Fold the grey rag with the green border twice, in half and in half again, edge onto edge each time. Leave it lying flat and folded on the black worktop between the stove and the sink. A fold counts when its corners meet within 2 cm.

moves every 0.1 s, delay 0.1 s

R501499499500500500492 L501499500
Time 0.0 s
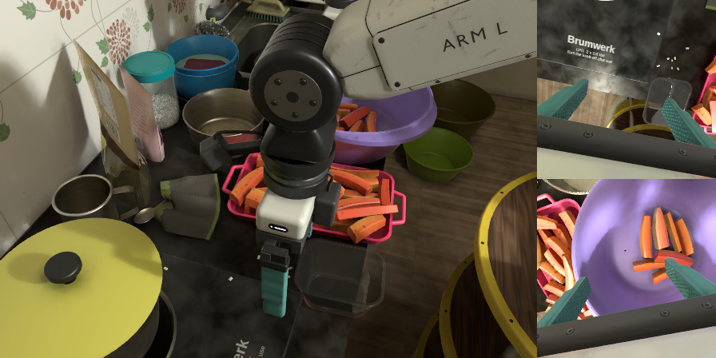C544 R536619457500600500532500595110e612518426 L508613332500600500532500595110e587511312

R491500491500498501500 L507499493
R476502477500495504483 L517499483
R468503467500493505500 L522498476
R466502464499492505475 L523497475
R465503465499492505500 L523497475
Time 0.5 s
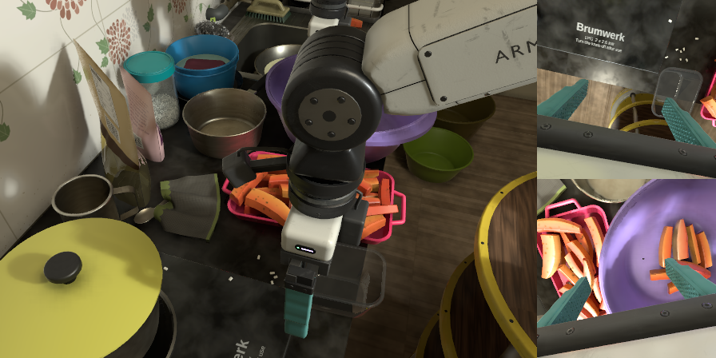C544 R525621446495600499524502597110e608519424 L515613325500600500532500595110e593509309

R466503466500492505467 L523498475
R465505468500492506500 L523498475
R463508473500492506491 L523497476
R461513479500492505500 L517498483
R459518484500492506491 L508499493
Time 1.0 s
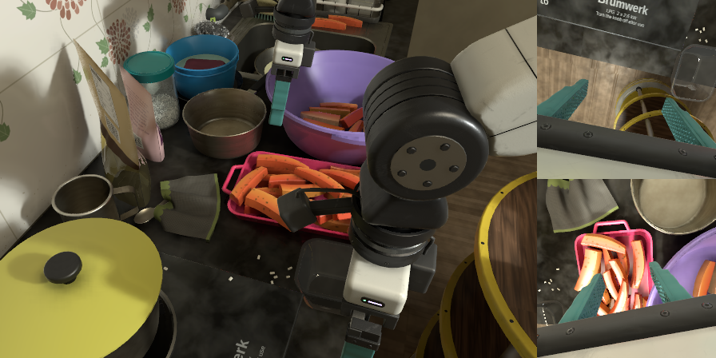C544 R504624429486599497508504600067e597525420 L527612311500600500532500595110e606505305

R459521489501492506500
R459521490502492506491
R459521489502492506500
R459521490501493506493
R460524495501493505500
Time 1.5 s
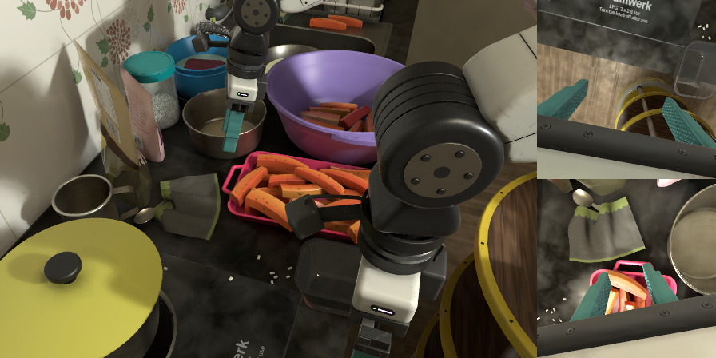C544 R480636422477597497493502600042e581540418 L528612310500600500532500595110e607505304

R463527501501492504494
R468530507500493503500
R473532513500494502500
R479533514500495501500
R485532511
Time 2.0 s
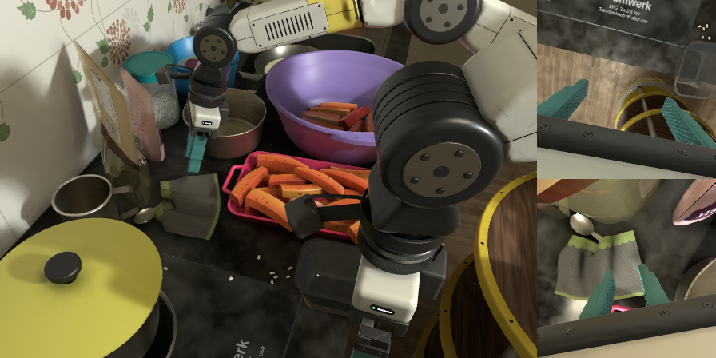C544 R462653425474596494479501598036e567566418 L528612310500600500532500595110e607505304

R492523507
R498509503
hold
hold
hold
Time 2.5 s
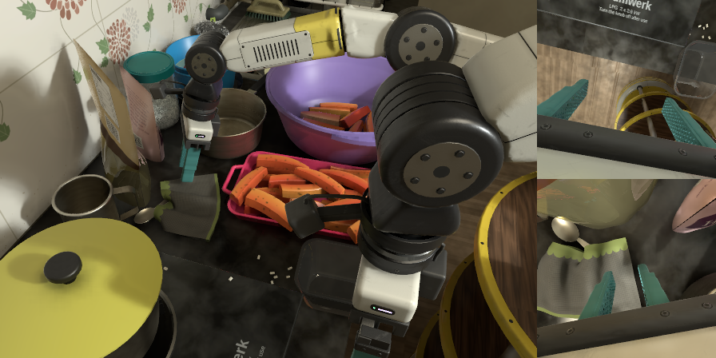C544 R458661428474596494478501598036e562580418 L528612310500600500532500595110e607505304

hold
hold
R503498499 L502499500
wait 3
R502500500
R502502500
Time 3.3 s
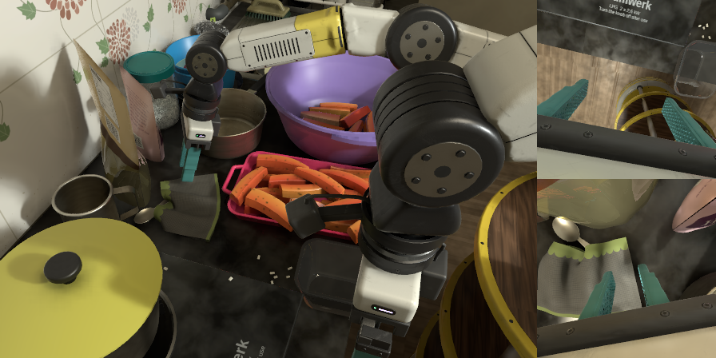C544 R458660427473596494478500598036e563579418 L528612310500600500532500595110e608505304

R502504500
R502505501
R502504501
R502504500501500501500
R501505500
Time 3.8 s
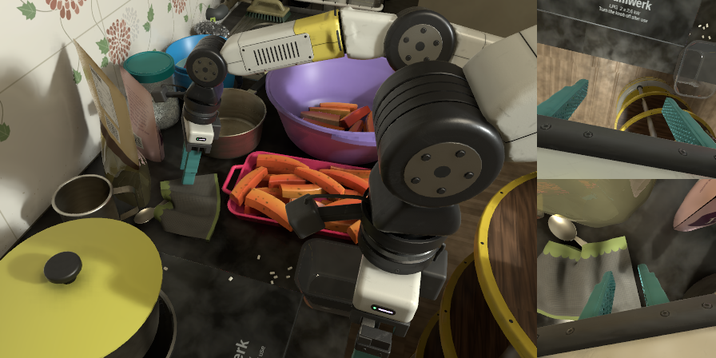C544 R458663428473596494478500598036e562581418 L528612310500600500532500595110e608505304

R501504500
R502505500
R502504500
R502505500
R502505500
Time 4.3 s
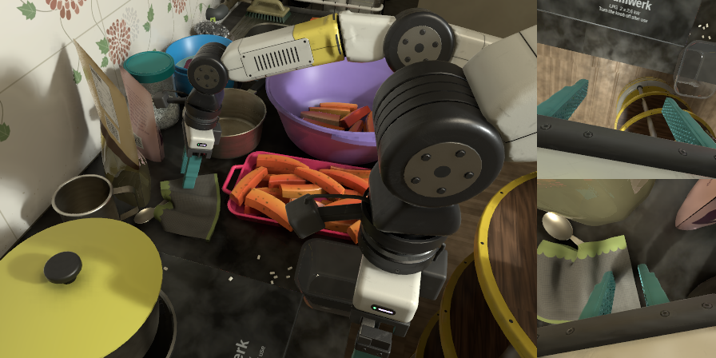C544 R458666428473596495478499598036e562581418 L528612310500600500532500595110e608505304

R502505500
R502506500
R502499500
hold
hold
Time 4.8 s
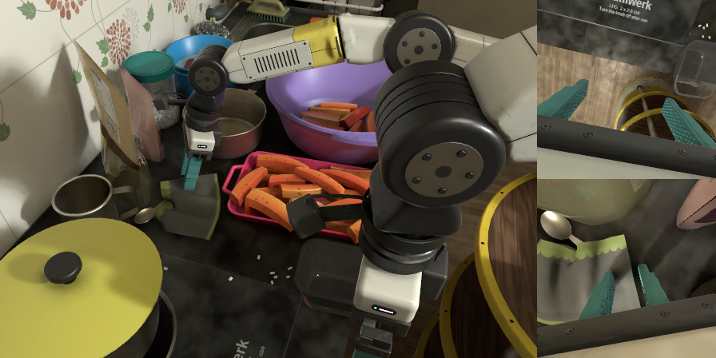C544 R458667428473596494478500598036e562582419 L528612310500600500532500595110e607505304

hold
hold
hold
R501501500
R501501500500500500464
hold
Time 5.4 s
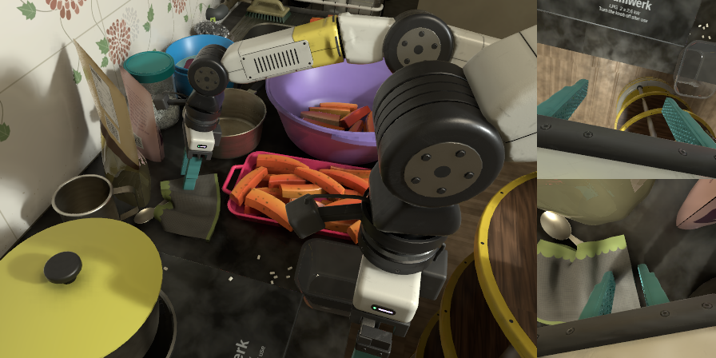C544 R458667428473596494478500598036e562582418 L528612310500600500532500595110e607505304

hold
R502501500
hold
hold
R503499498
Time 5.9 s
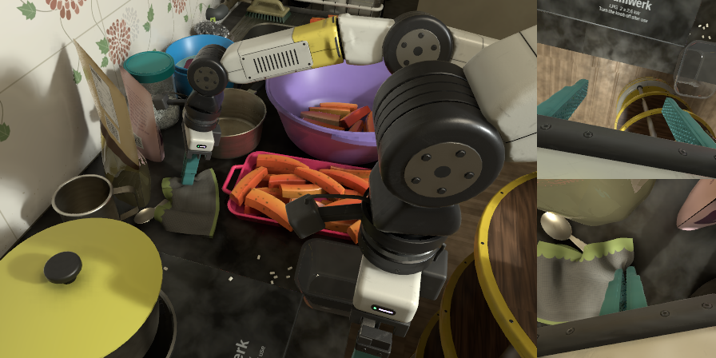C544 R458667428473596494478500598004e562582418 L528612310500600500532500595110e607505304

R507485491500502500500
R511470482500503500500
R514461477500506500500
R516462476500509500500
R516463476500510500500
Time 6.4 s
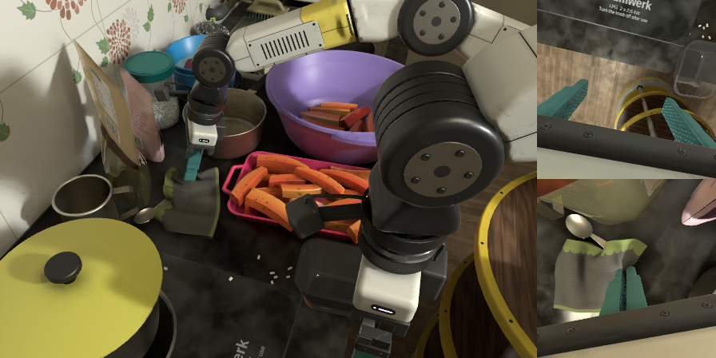C544 R462656421472596496484499599004e566567416 L528611310500600500532500595110e608505304

R517464476500511499500
R519465476500513499500
R521466476500515500500
R523467476500516500500
R524469476500516499500
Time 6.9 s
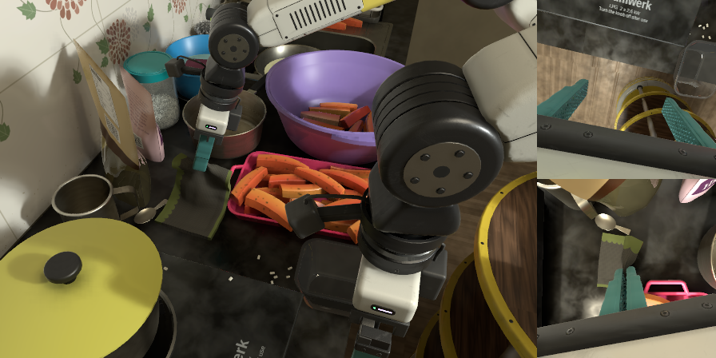C544 R471637407472596502507500600004e575544405 L528612310500600500532500595110e607505304

R527472476500515499500
R528475477500514500500
R518485486500508500500
R507495496
hold
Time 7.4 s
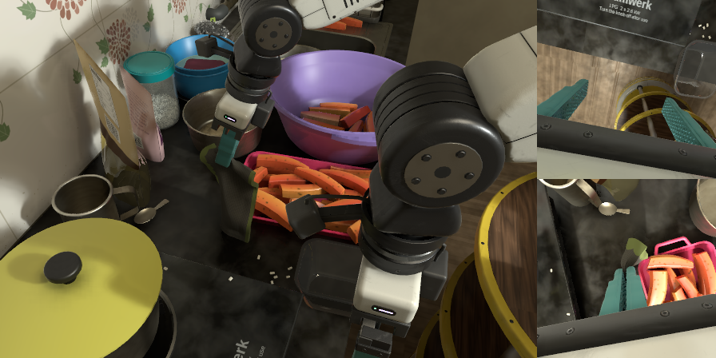C544 R483623395473596509532500595004e586530394 L528611310500600500532500595110e607505304

hold
R501499501500501500500
R499504497
R496516489499500500500
R493523480
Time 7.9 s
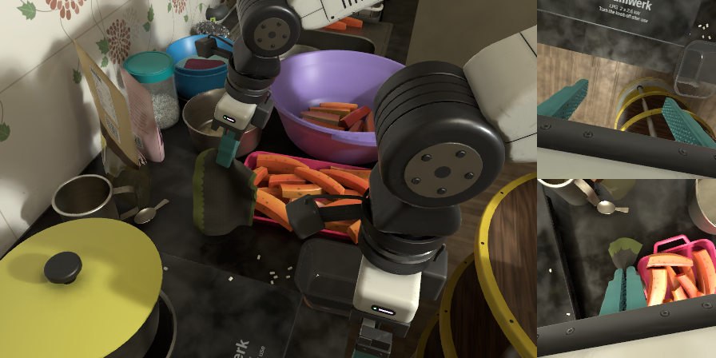C544 R483624395474596509532500595004e585531394 L528612310500600500532500595110e607505304

R492523473
R491522469
R490525467
R490529467
R490531466
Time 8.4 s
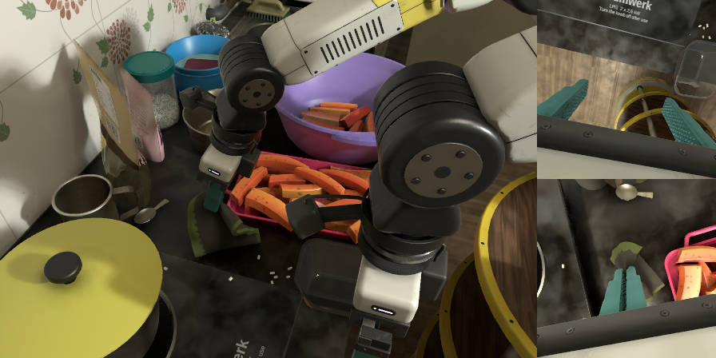C544 R478638379474596509532500595004e577540385 L528612310500600500532500595110e607505304

R492525473
R497511487
hold
R502498501
hold
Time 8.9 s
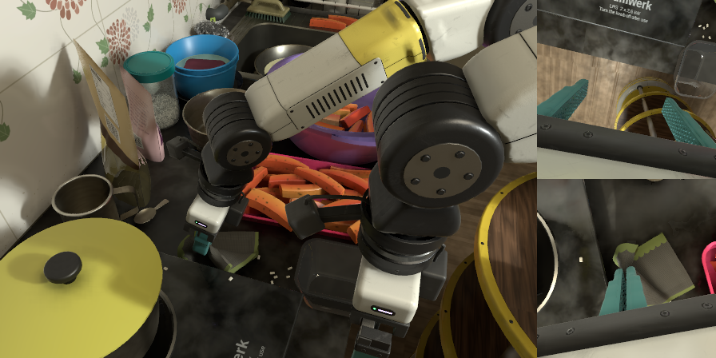C544 R474648368474596509532500595004e572548378 L528612310500600500532500595110e607505304

hold
hold
R500499501
hold
hold
R502499501
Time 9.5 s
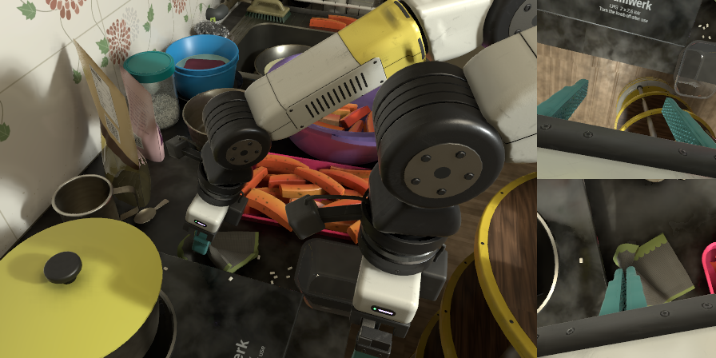C544 R474648368474596508532500595004e572549379 L528612310500600500532500595110e607505304

hold
R503500503500499500500
R510506514500491500500
R517513527500481500500
R518518532500480500500
R515520529500484500500
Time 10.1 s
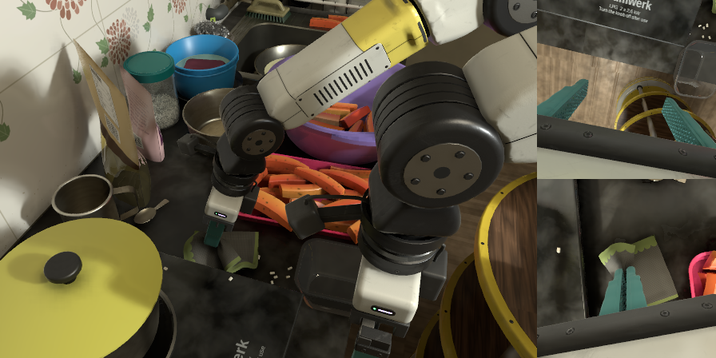C544 R478652377473596504514500599004e573545385 L528612310500600500532500595110e607505304

R509522522500491500500
R504522516
R502517509
R501509505500500500510
R501503503500500500505
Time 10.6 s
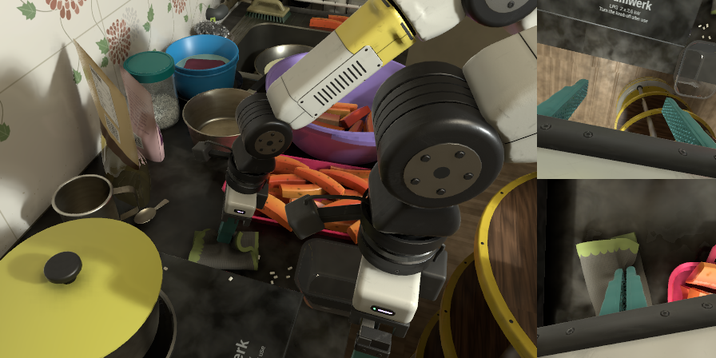C544 R481663385473596501503500600004e572547395 L528612310500600500532500595110e607505304

R501499503500500500516
R501498503
R501497504500500501514
R502491503
R502485500500499500523
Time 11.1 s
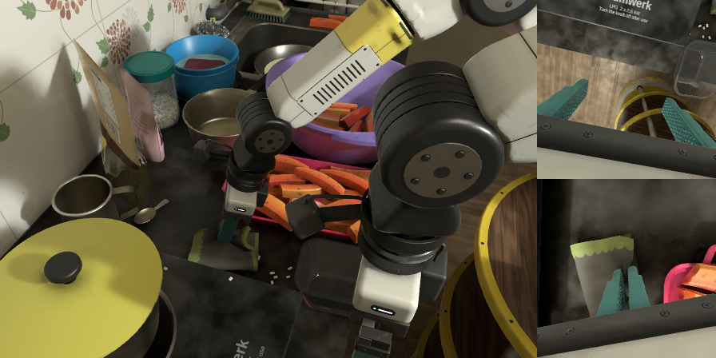C544 R481663387472596501503500600010e572547396 L528612310500600500532500595110e607505304

R501484497501492498500
R501486496502483497500
R501492497503474495500
R501497497504468493505
R501500497505465493500
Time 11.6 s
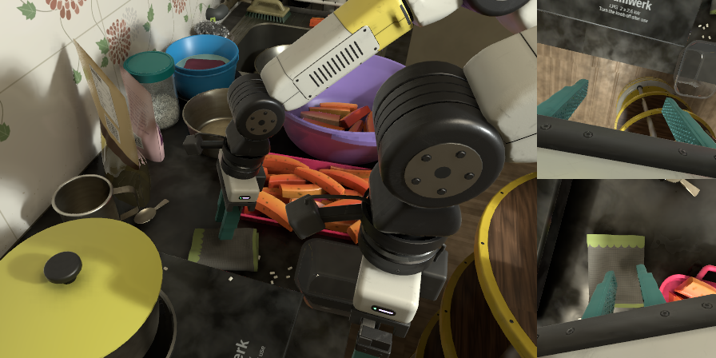C544 R481657385479598497472496596037e573546400 L528612310500600500532500595110e607505304

R502500496505463493500
R502500497505463493500
R502500498505464493504
R501502498505464493500
R501504497504464494500
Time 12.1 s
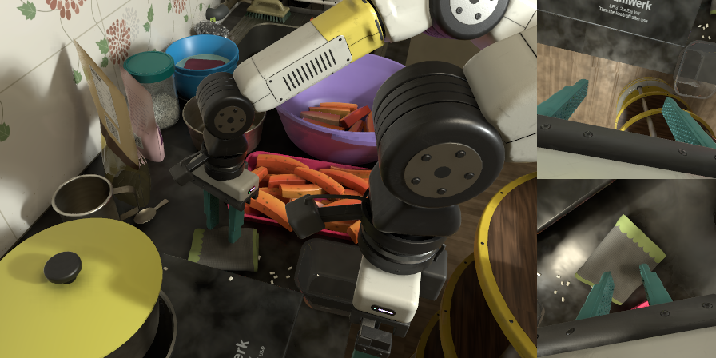C544 R482657384495600498416497554040e567558404 L528612310500600500532500595110e607505304

R502510498503463496500
R502516500501464499500
R501512501500477500500
hold
hold
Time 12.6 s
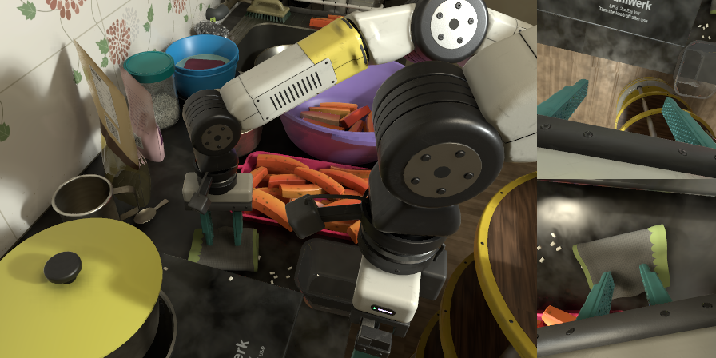C544 R481663383501600500400501501040e563567403 L528612310500600500532500595110e607505304

hold
R502500500
R502502500500500501500
R501504500
R501504499
R501505499
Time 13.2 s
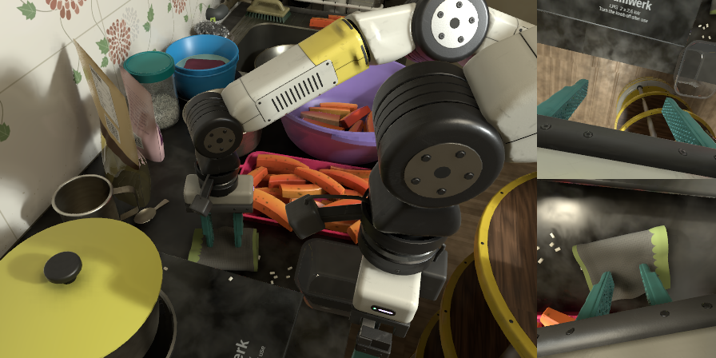C544 R482664383500600500400500501040e563567403 L528612310500600500532500595110e607505304

R501505500
R501504501
R501504501
R501505500
R501499500
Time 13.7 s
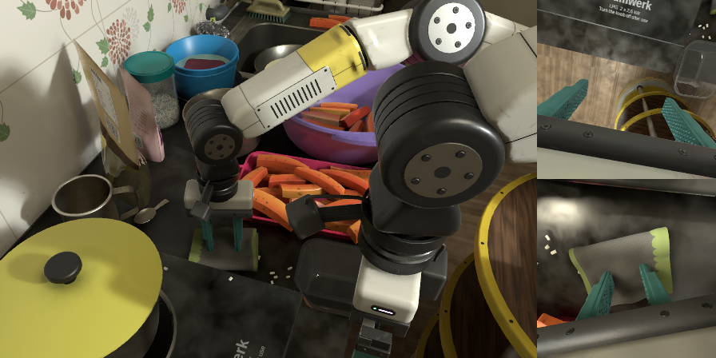C544 R481667382500600500400500501040e562569403 L528612310500600500532500595110e607505304

hold
hold
hold
R502500501
hold
hold
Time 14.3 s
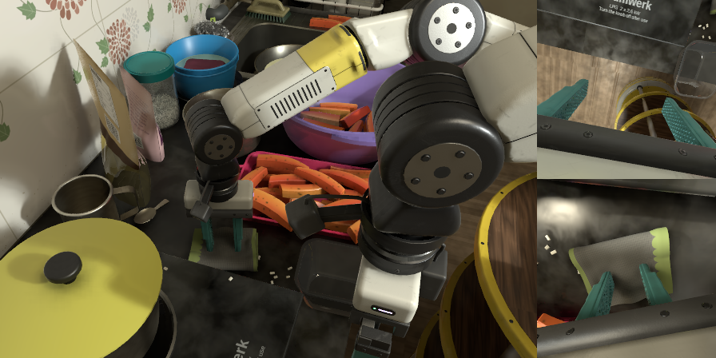C544 R481666382500600500400500501040e562568403 L528612310500600500532500595110e607505304

R502501500
R502502500500500500492
R502503501
hold
hold
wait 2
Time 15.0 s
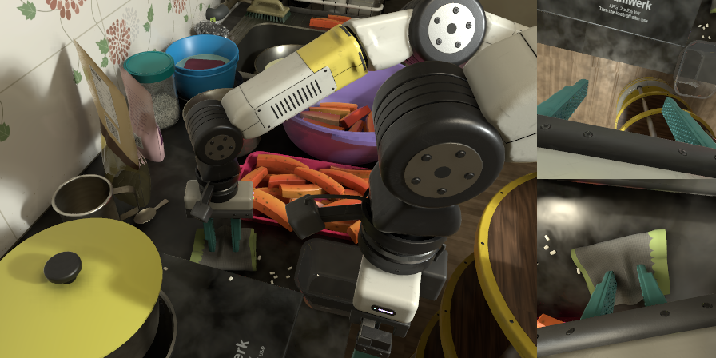C544 R481667383499600500400499501033e562569403 L528612310500600500532500595110e607505304

R502502500500500500493
hold
R502502500500500500493
hold
R502502501500500500492
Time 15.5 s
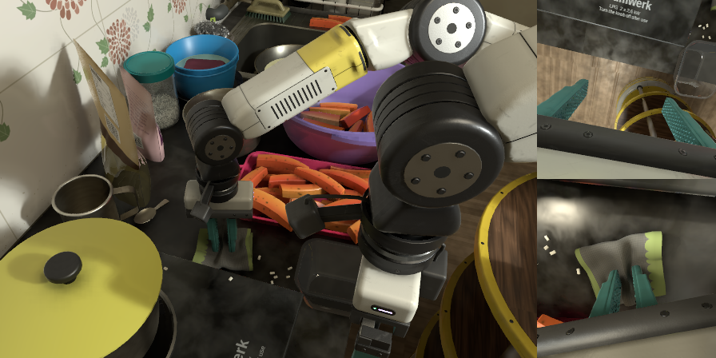C544 R481667382499600500400499501019e562568403 L528612310500600500532500595110e607505304

hold
hold
R502495501500500505500
R503483501500500512500
R503475501500500517500
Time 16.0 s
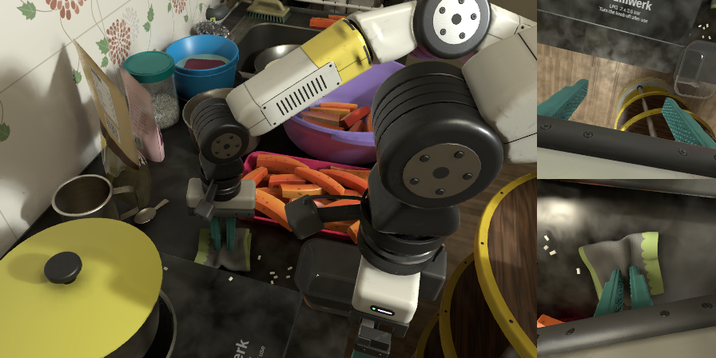C544 R481665382494600500400494501012e564566404 L528612310500600500532500595110e607505304

R502471501500500519500
R498474500500500519500
R496482500500500515500
hold
R500498500
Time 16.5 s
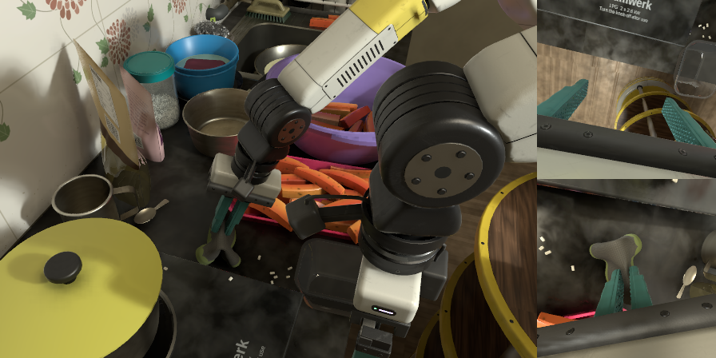C544 R480653382464593501407464501012e576543406 L528612310500600500532500595110e607505304

hold
hold
R491495502500512503500
R481492505501522508500
R480493504503516516500
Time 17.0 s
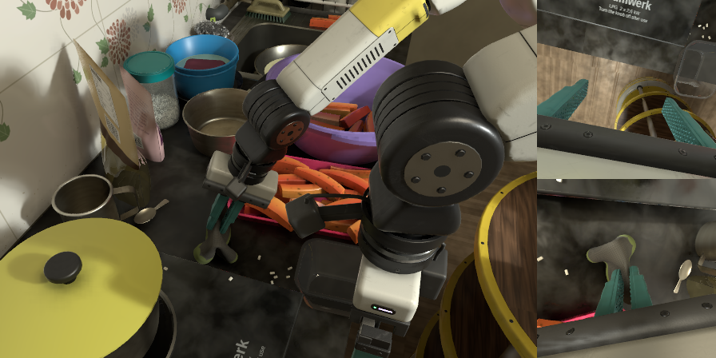C544 R477652383461592505409461512012e576542403 L528612310500600500532500595110e607505304

R483496505505507522500
R488497504504502520500
R492499502503500514500
R495501503503500511500
R495499503503501511500
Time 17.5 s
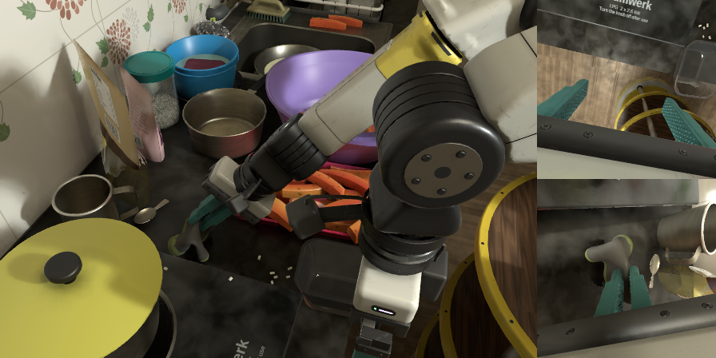C544 R469652385436575515427434518012e579540373 L528612310500600500532500595110e607505304

R493496501503501512500
R490499502504500515500e508561425
R487502504505500520500e507578432
R487503504505500522500e506581448
R492506503505500517500e505568467
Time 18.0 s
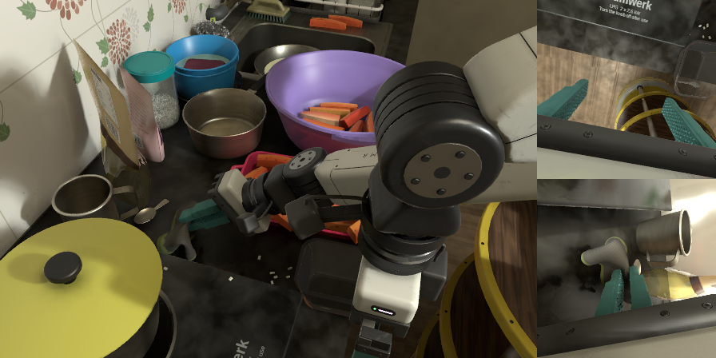C544 R464652386418554519448416513012e583567333 L528612310500600500532500595110e607505304

R501511502503500510500e506551479
R512514499e507526487
R521514497500501498500e505497495
R525513496498501492500e501472505
R525513496497500488500e497459515
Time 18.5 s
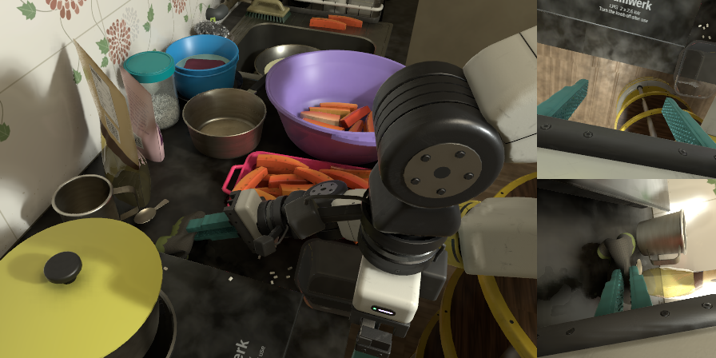C544 R468659385413545521456411511012e586585322 L528612310500600500532500595110e607505304

R523514496496500484500e493452526
R519512496496500484500e491453532
R511505498498500490500
hold
hold
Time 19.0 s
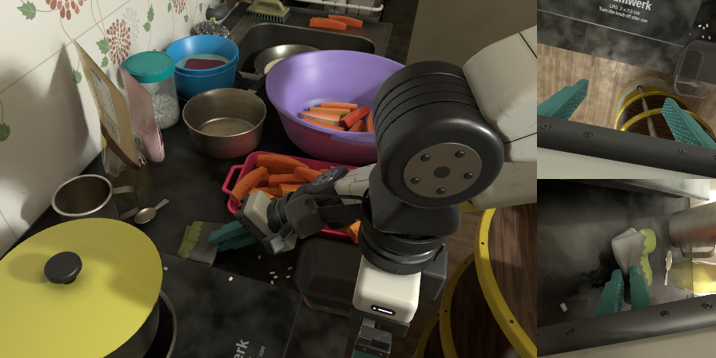C544 R477664383425564518438423515012e584564333 L528612310500600500532500595110e607505304

hold
R501498500500500500509
R501497500500500500517
R501496501
R502495501500500500521
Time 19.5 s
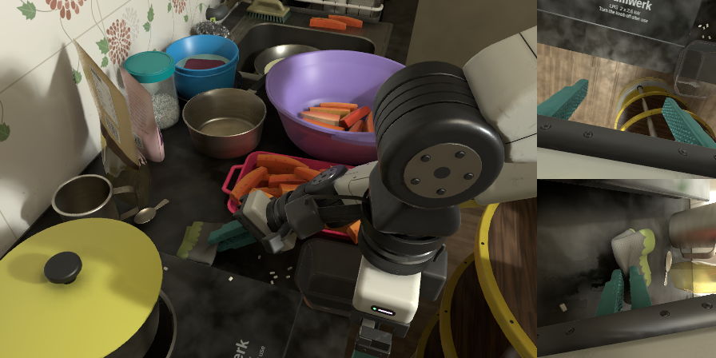C544 R477664383426564518437423515012e584563333 L528612310500600500532500595110e607505304

R506493499
R511490498
R515487497499500499500
R515487496499500496496
R508491496498500492500
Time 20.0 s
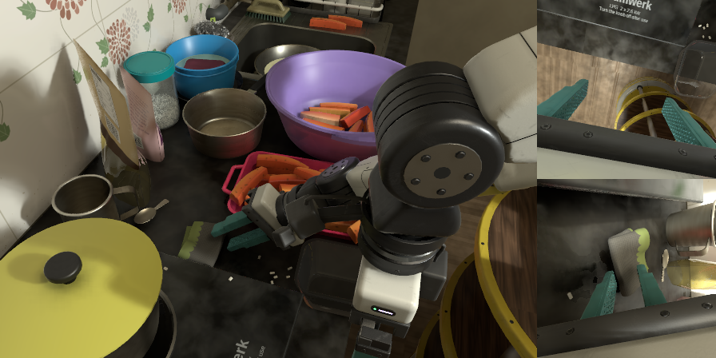C544 R482659382427566518436425516033e588558333 L528612310500600500532500595110e607505304

R500495497497500488500
R497497498496500486500
R495495497496499487500
R494491497497499487496
R493490497496500485500
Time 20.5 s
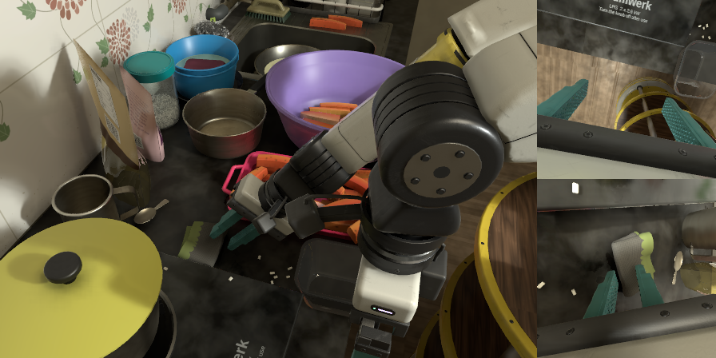C544 R481657380443581514421442519024e583539363 L528612310500600500532500595110e607505304

R493491497495500483500e480513567
R493493496495499482493
R493498493495499482500
R492503494495500482500
R491505493495500482500
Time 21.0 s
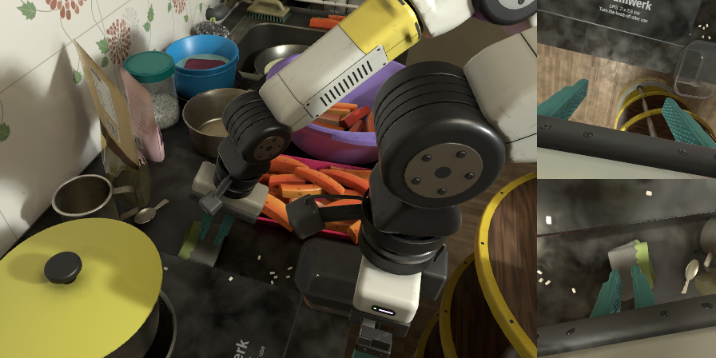C544 R476653377472596507407471522018e572546393 L528612310500600500532500595110e607505304

R491506494495500484496
R493509495496500487500
R495512496498500490500
R498515497498500493500
R500518498499500496500
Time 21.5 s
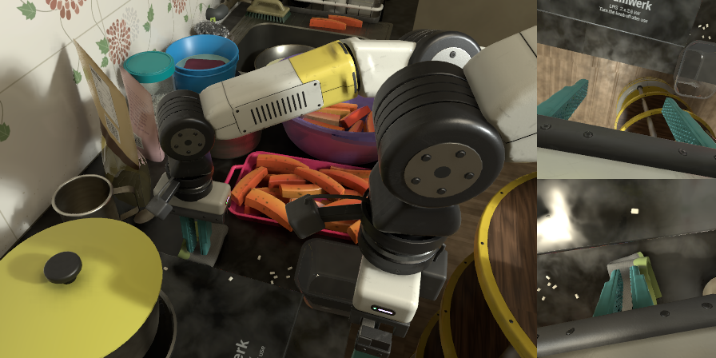C544 R471658374498600500403498523014e560576390 L528612310500600500532500595110e608505304

R501518500
R502513500
hold
R503494501
R503486503500500501509
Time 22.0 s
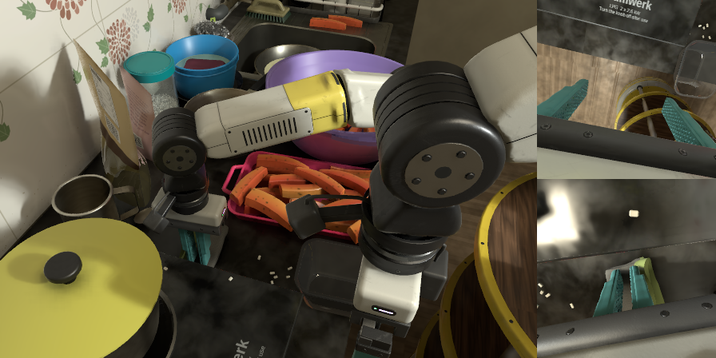C544 R471664374501600499403501523014e557588386 L528612310500600500532500595110e608505304

R502479508
R502476517500500500527
R502479528
R502486532
R502492520
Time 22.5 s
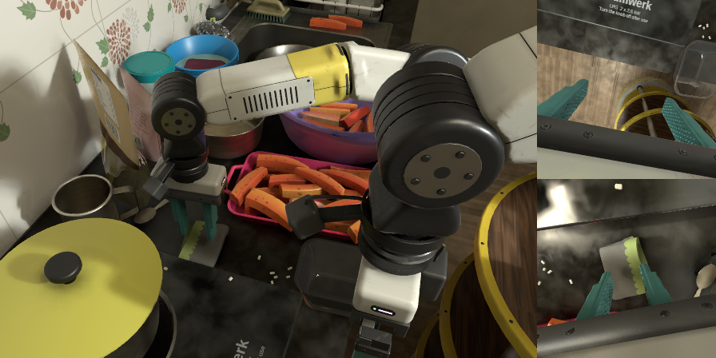C544 R470654383500600500403500523041e558582391 L528612310500600500532500595110e607505304

hold
hold
hold
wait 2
R504500501
R505500501
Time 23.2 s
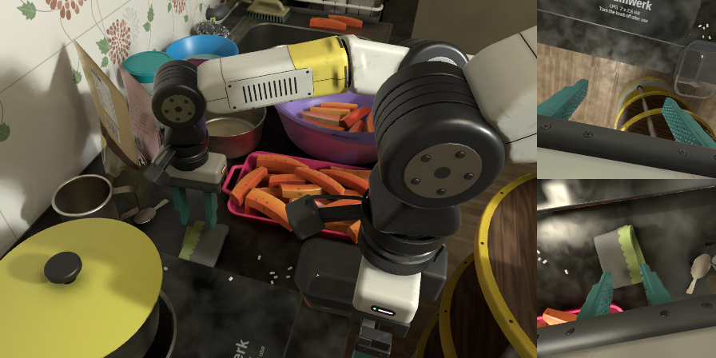C544 R470653386500600500403500523041e558581393 L528612310500600500532500595110e607505304

hold
hold
hold
R504502503500498500527
R505505505500496500540
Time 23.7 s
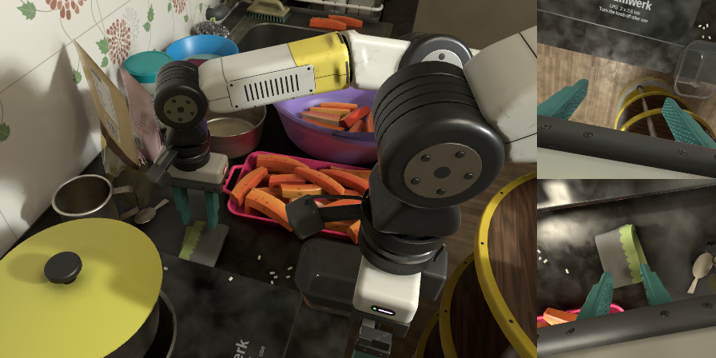C544 R471653386500600500403500523041e559579394 L528612310500600500532500595110e607505304

R504506507500495500540
R504507506500495500540
R504512504500497500526
R503516502
R502519501
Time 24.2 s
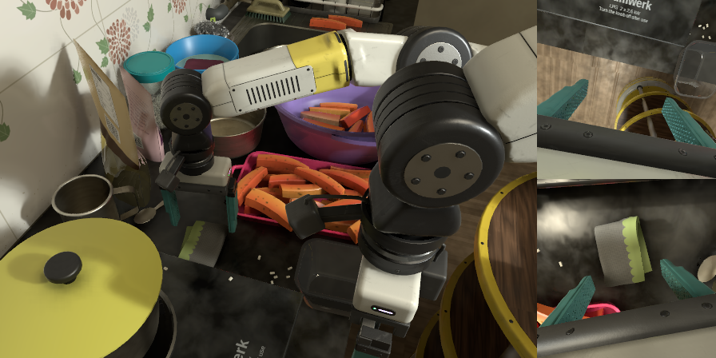C544 R472659389501600500401501515098e559578397 L528612310500600500532500595110e607505304

R502519501
R502515501
R502511501
R502506500
hold
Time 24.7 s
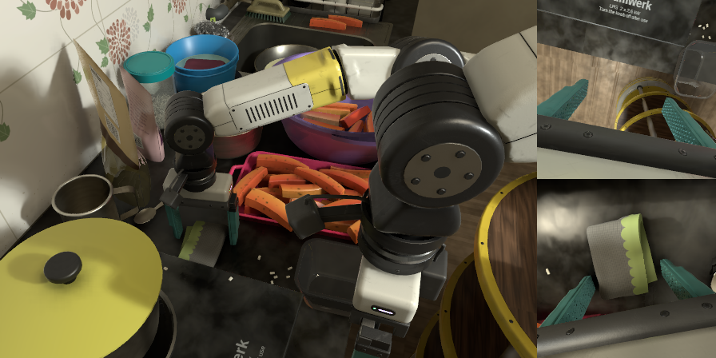C544 R472668389501600500401501515098e558582397 L528612310500600500532500595110e607505304

hold
R502499501500500501490
hold
hold
hold
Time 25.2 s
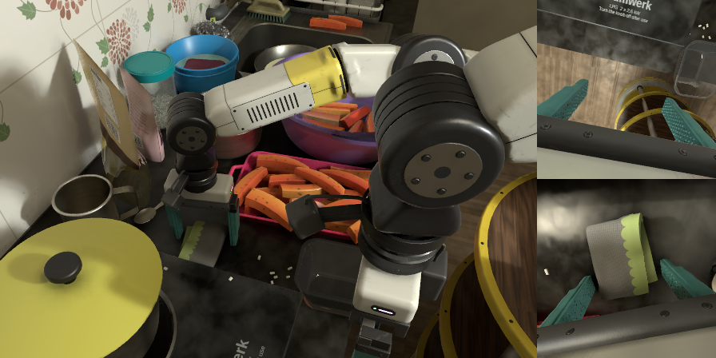C544 R472668389500600500401500515098e559581398 L528612310500600500532500595110e608505304

hold
hold
R502499500500500500491
hold
hold
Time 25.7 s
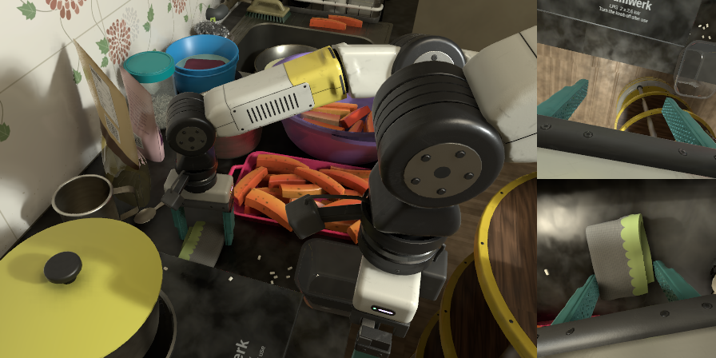C544 R472668389500600500401500515079e559581398 L528612310500600500532500595110e607505304

R501499500500500500492
hold
hold
R502498501
R502498501500500500495
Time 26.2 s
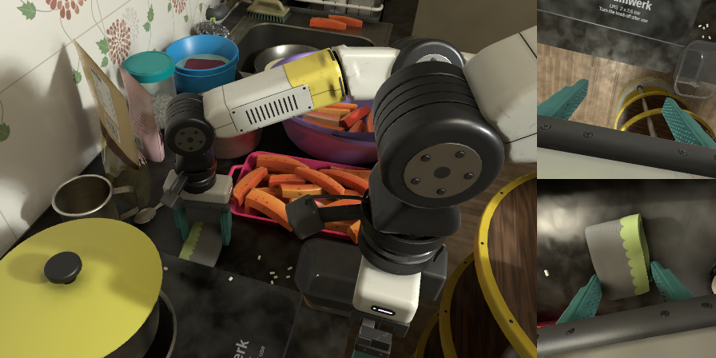C544 R472668389500600500401500515071e558582397 L528612310500600500532500595110e607505304

hold
hold
hold
R502499501500500500496
hold
hold
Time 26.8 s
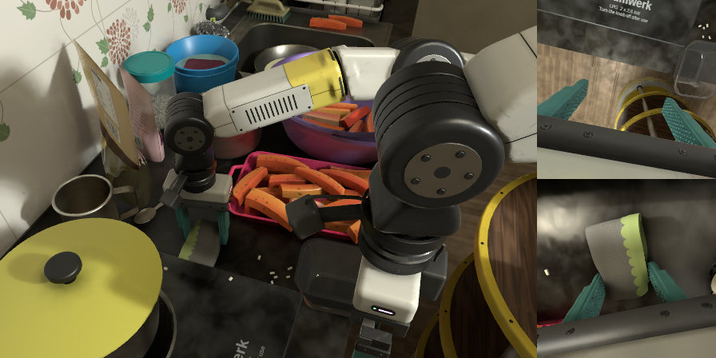C544 R472668389500600500401500515062e558583397 L528612310500600500532500595110e607505304

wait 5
R502499500
hold
hold
hold
R502499501500500501508
R502499501500499501518
hold
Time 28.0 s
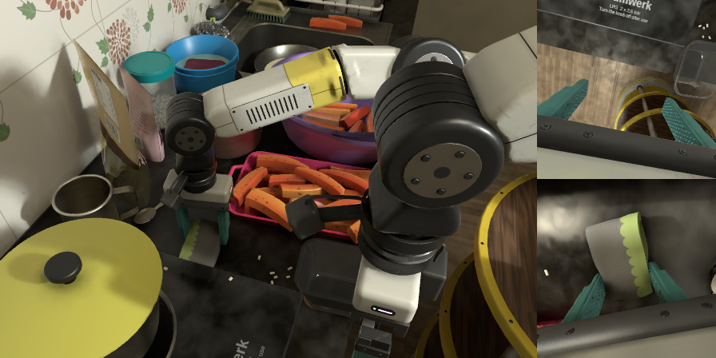C544 R472668389500600500401500515062e558582397 L528612310500600500532500595110e607505304

R502499500
hold
R502498500500500500508
R502495500
R501490500
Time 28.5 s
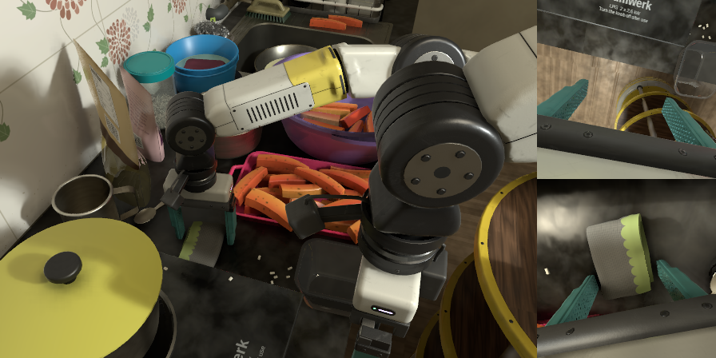C544 R472667389500600500401500515088e559581397 L528612310500600500532500595110e607505304

R501482499
R500476498
R500472497
R500474496
R501483498
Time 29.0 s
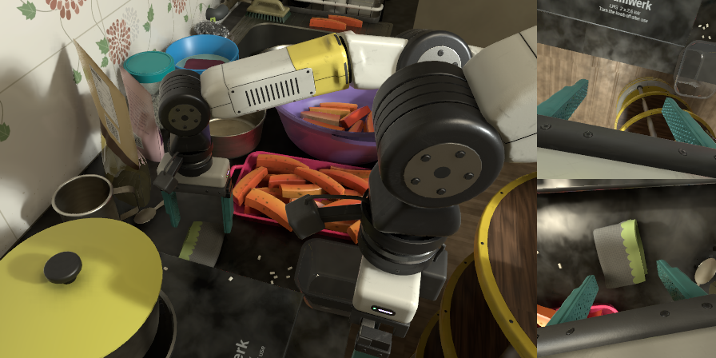C544 R471656388500600500401500515088e559579396 L528612310500600500532500595110e607505304

hold
hold
hold
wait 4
R502501501e499502495
R503510502499500499500
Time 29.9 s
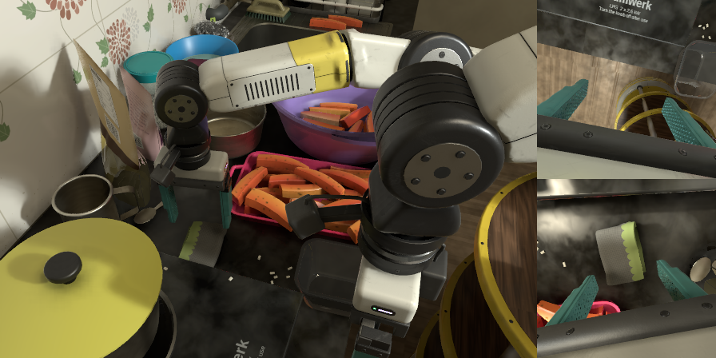C544 R471653387500600500401500515088e559579395 L528612310500600500532500595110e607505304

R503519503499500498500
R503524505499501497500
R505522504499501497497e495552490
R506518502500500498500e498537493
R505512501e499517497
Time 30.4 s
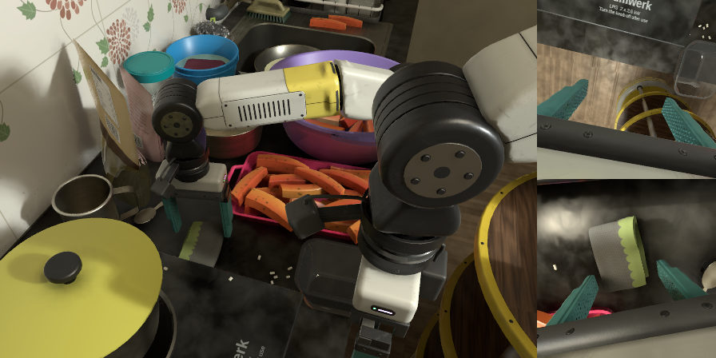C544 R471663389504600498401505515088e557594391 L528612310500600500532500595110e607505304

R504505501
R503501501
hold
R503499501500500500492
Re500493503
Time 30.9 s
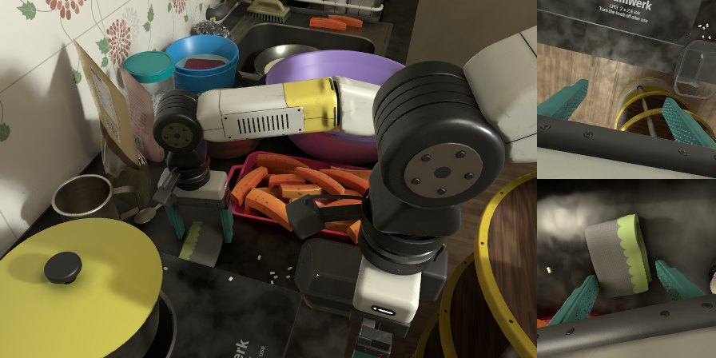C544 R472667389505600499401505515085e557598391 L528612310500600500532500595110e608505304

R504499500e500486505
R504499500500500500492e500485506
Re500500501
hold
hold
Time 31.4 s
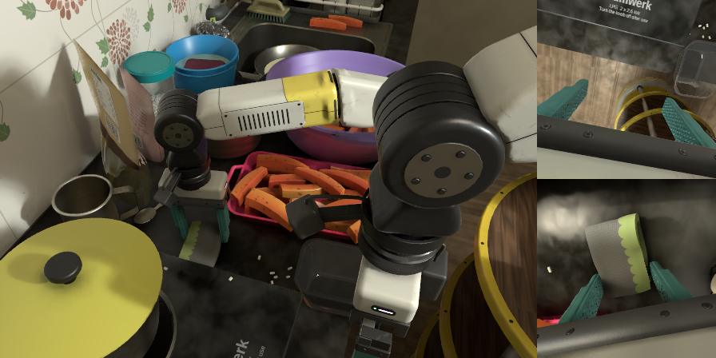C544 R472667389505600499401505515069e557595392 L528612310500600500532500595110e607505304

hold
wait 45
R503499500500500500494
hold
Re500510498
hold
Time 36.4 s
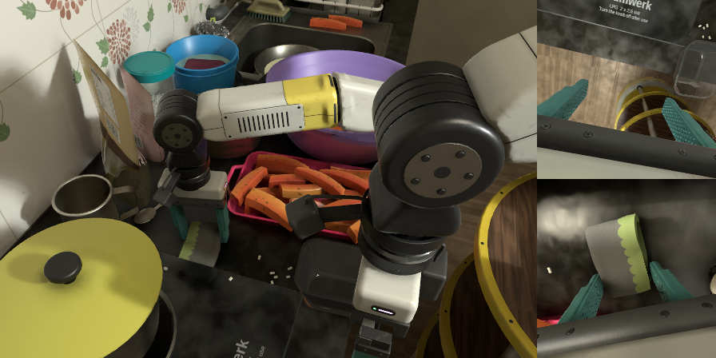C544 R472667389505600499401505515063e557596391 L528612310500600500532500595110e607505304

hold
hold
R503499501
R501500501500500502500e501478508
R503501501500500503500
R505499501500500504500
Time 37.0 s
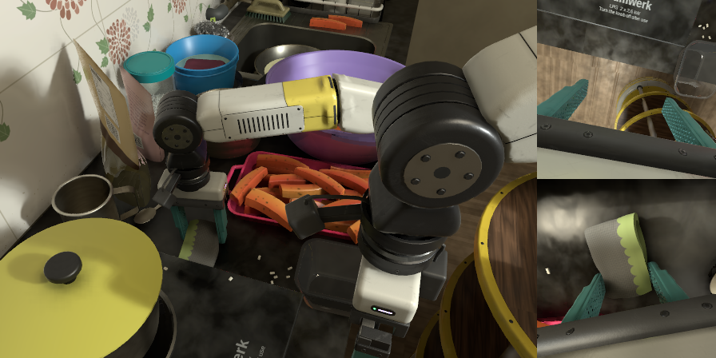C544 R471667389504600499401504515063e557594392 L528612310500600500532500595110e607505304

R503500501501500504500
R502501501501500504500
R502501500500500504509
hold
hold
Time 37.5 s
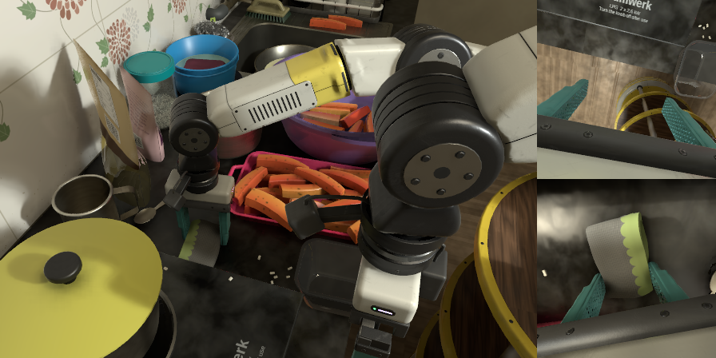C544 R472668389497600500401497515063e559577396 L528612310500600500532500595110e607505304

hold
R502500500500500500510
hold
R502499500500500500505
R502497500
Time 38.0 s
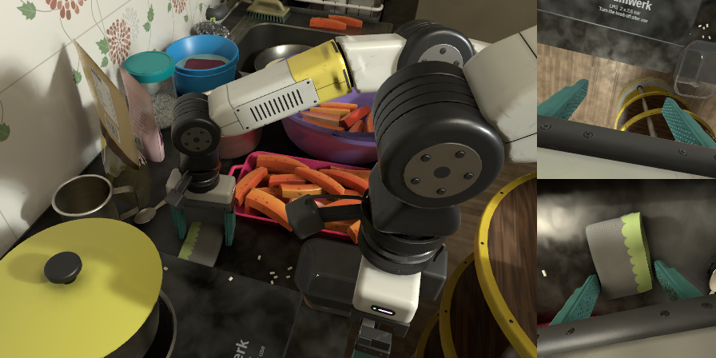C544 R472668389497600500401497515082e560577397 L528612310500600500532500595110e607505304

R501492500
R500483499
R500475498500500499500
R500471497499500498500
R500472496499500498500
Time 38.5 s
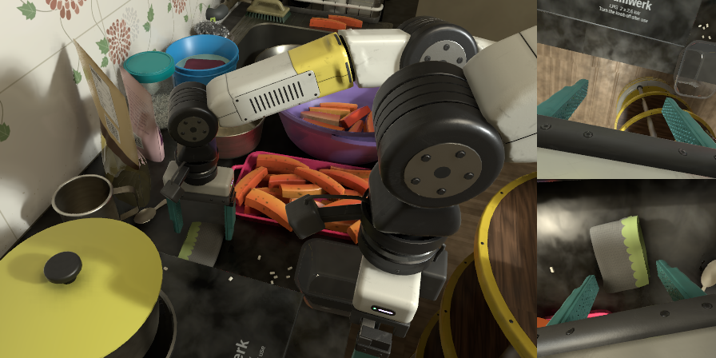C544 R472661388497600500401497515087e560575396 L528612310500600500532500595110e607505304

R502482498500500498500
hold
R502499501
hold
hold
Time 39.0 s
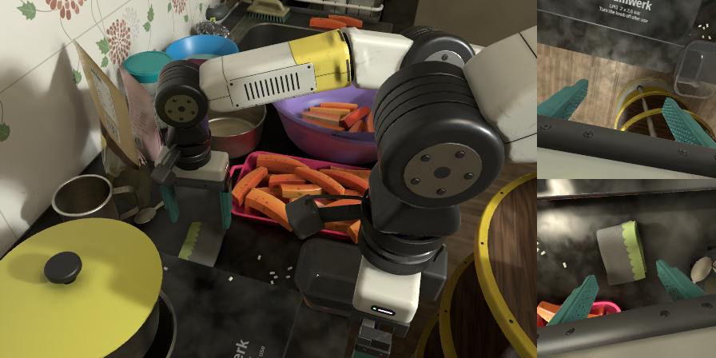C544 R471653387500600500401500515087e559578393 L528612310500600500532500595110e607505304

R506492510492500502504
R510485520484500503507
R512481525480500503500
R512482522480500503510
R512482522481500503500
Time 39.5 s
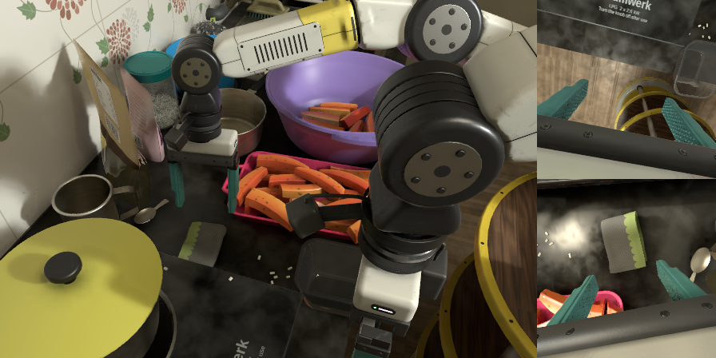C544 R474649394497598481401500515090e564567409 L528611310500600500532500595110e608505304

R511482522481500503503
R511483523480500503500
R511485521481500502500
R507490513489500501500
R503496503496499501500
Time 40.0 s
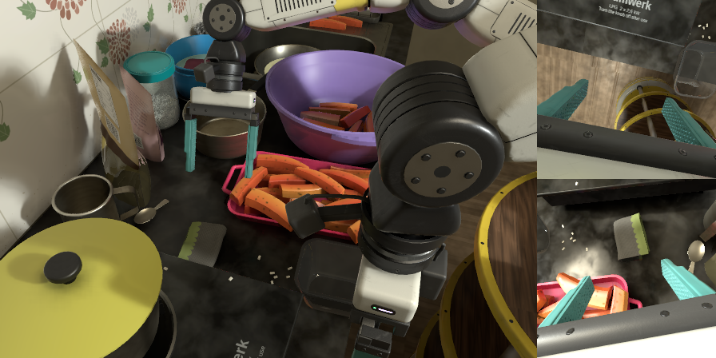C544 R479640406491585448401500516100e572566432 L528611310500600500532500595110e607505304

hold
hold
hold
R502499500
hold
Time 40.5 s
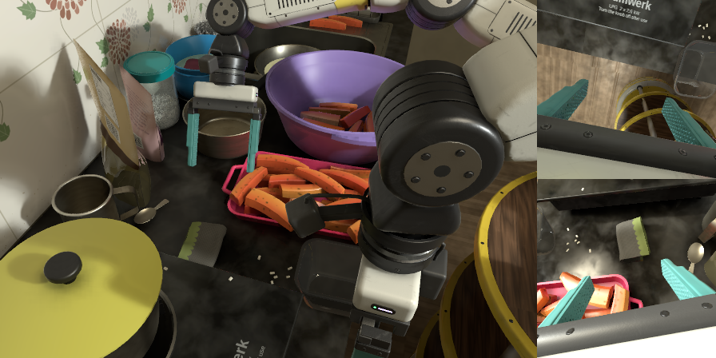C544 R480639407491583444401499515100e572567433 L528612310500600500532500595110e607505304

hold
hold
hold
hold
hold
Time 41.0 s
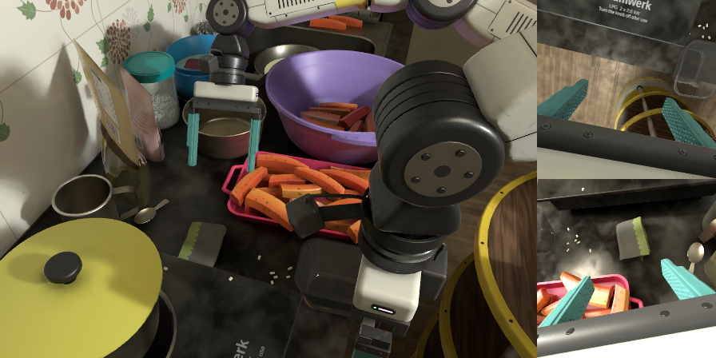C544 R480639407491583445401499515100e572567434 L528612310500600500532500595110e607505304

done
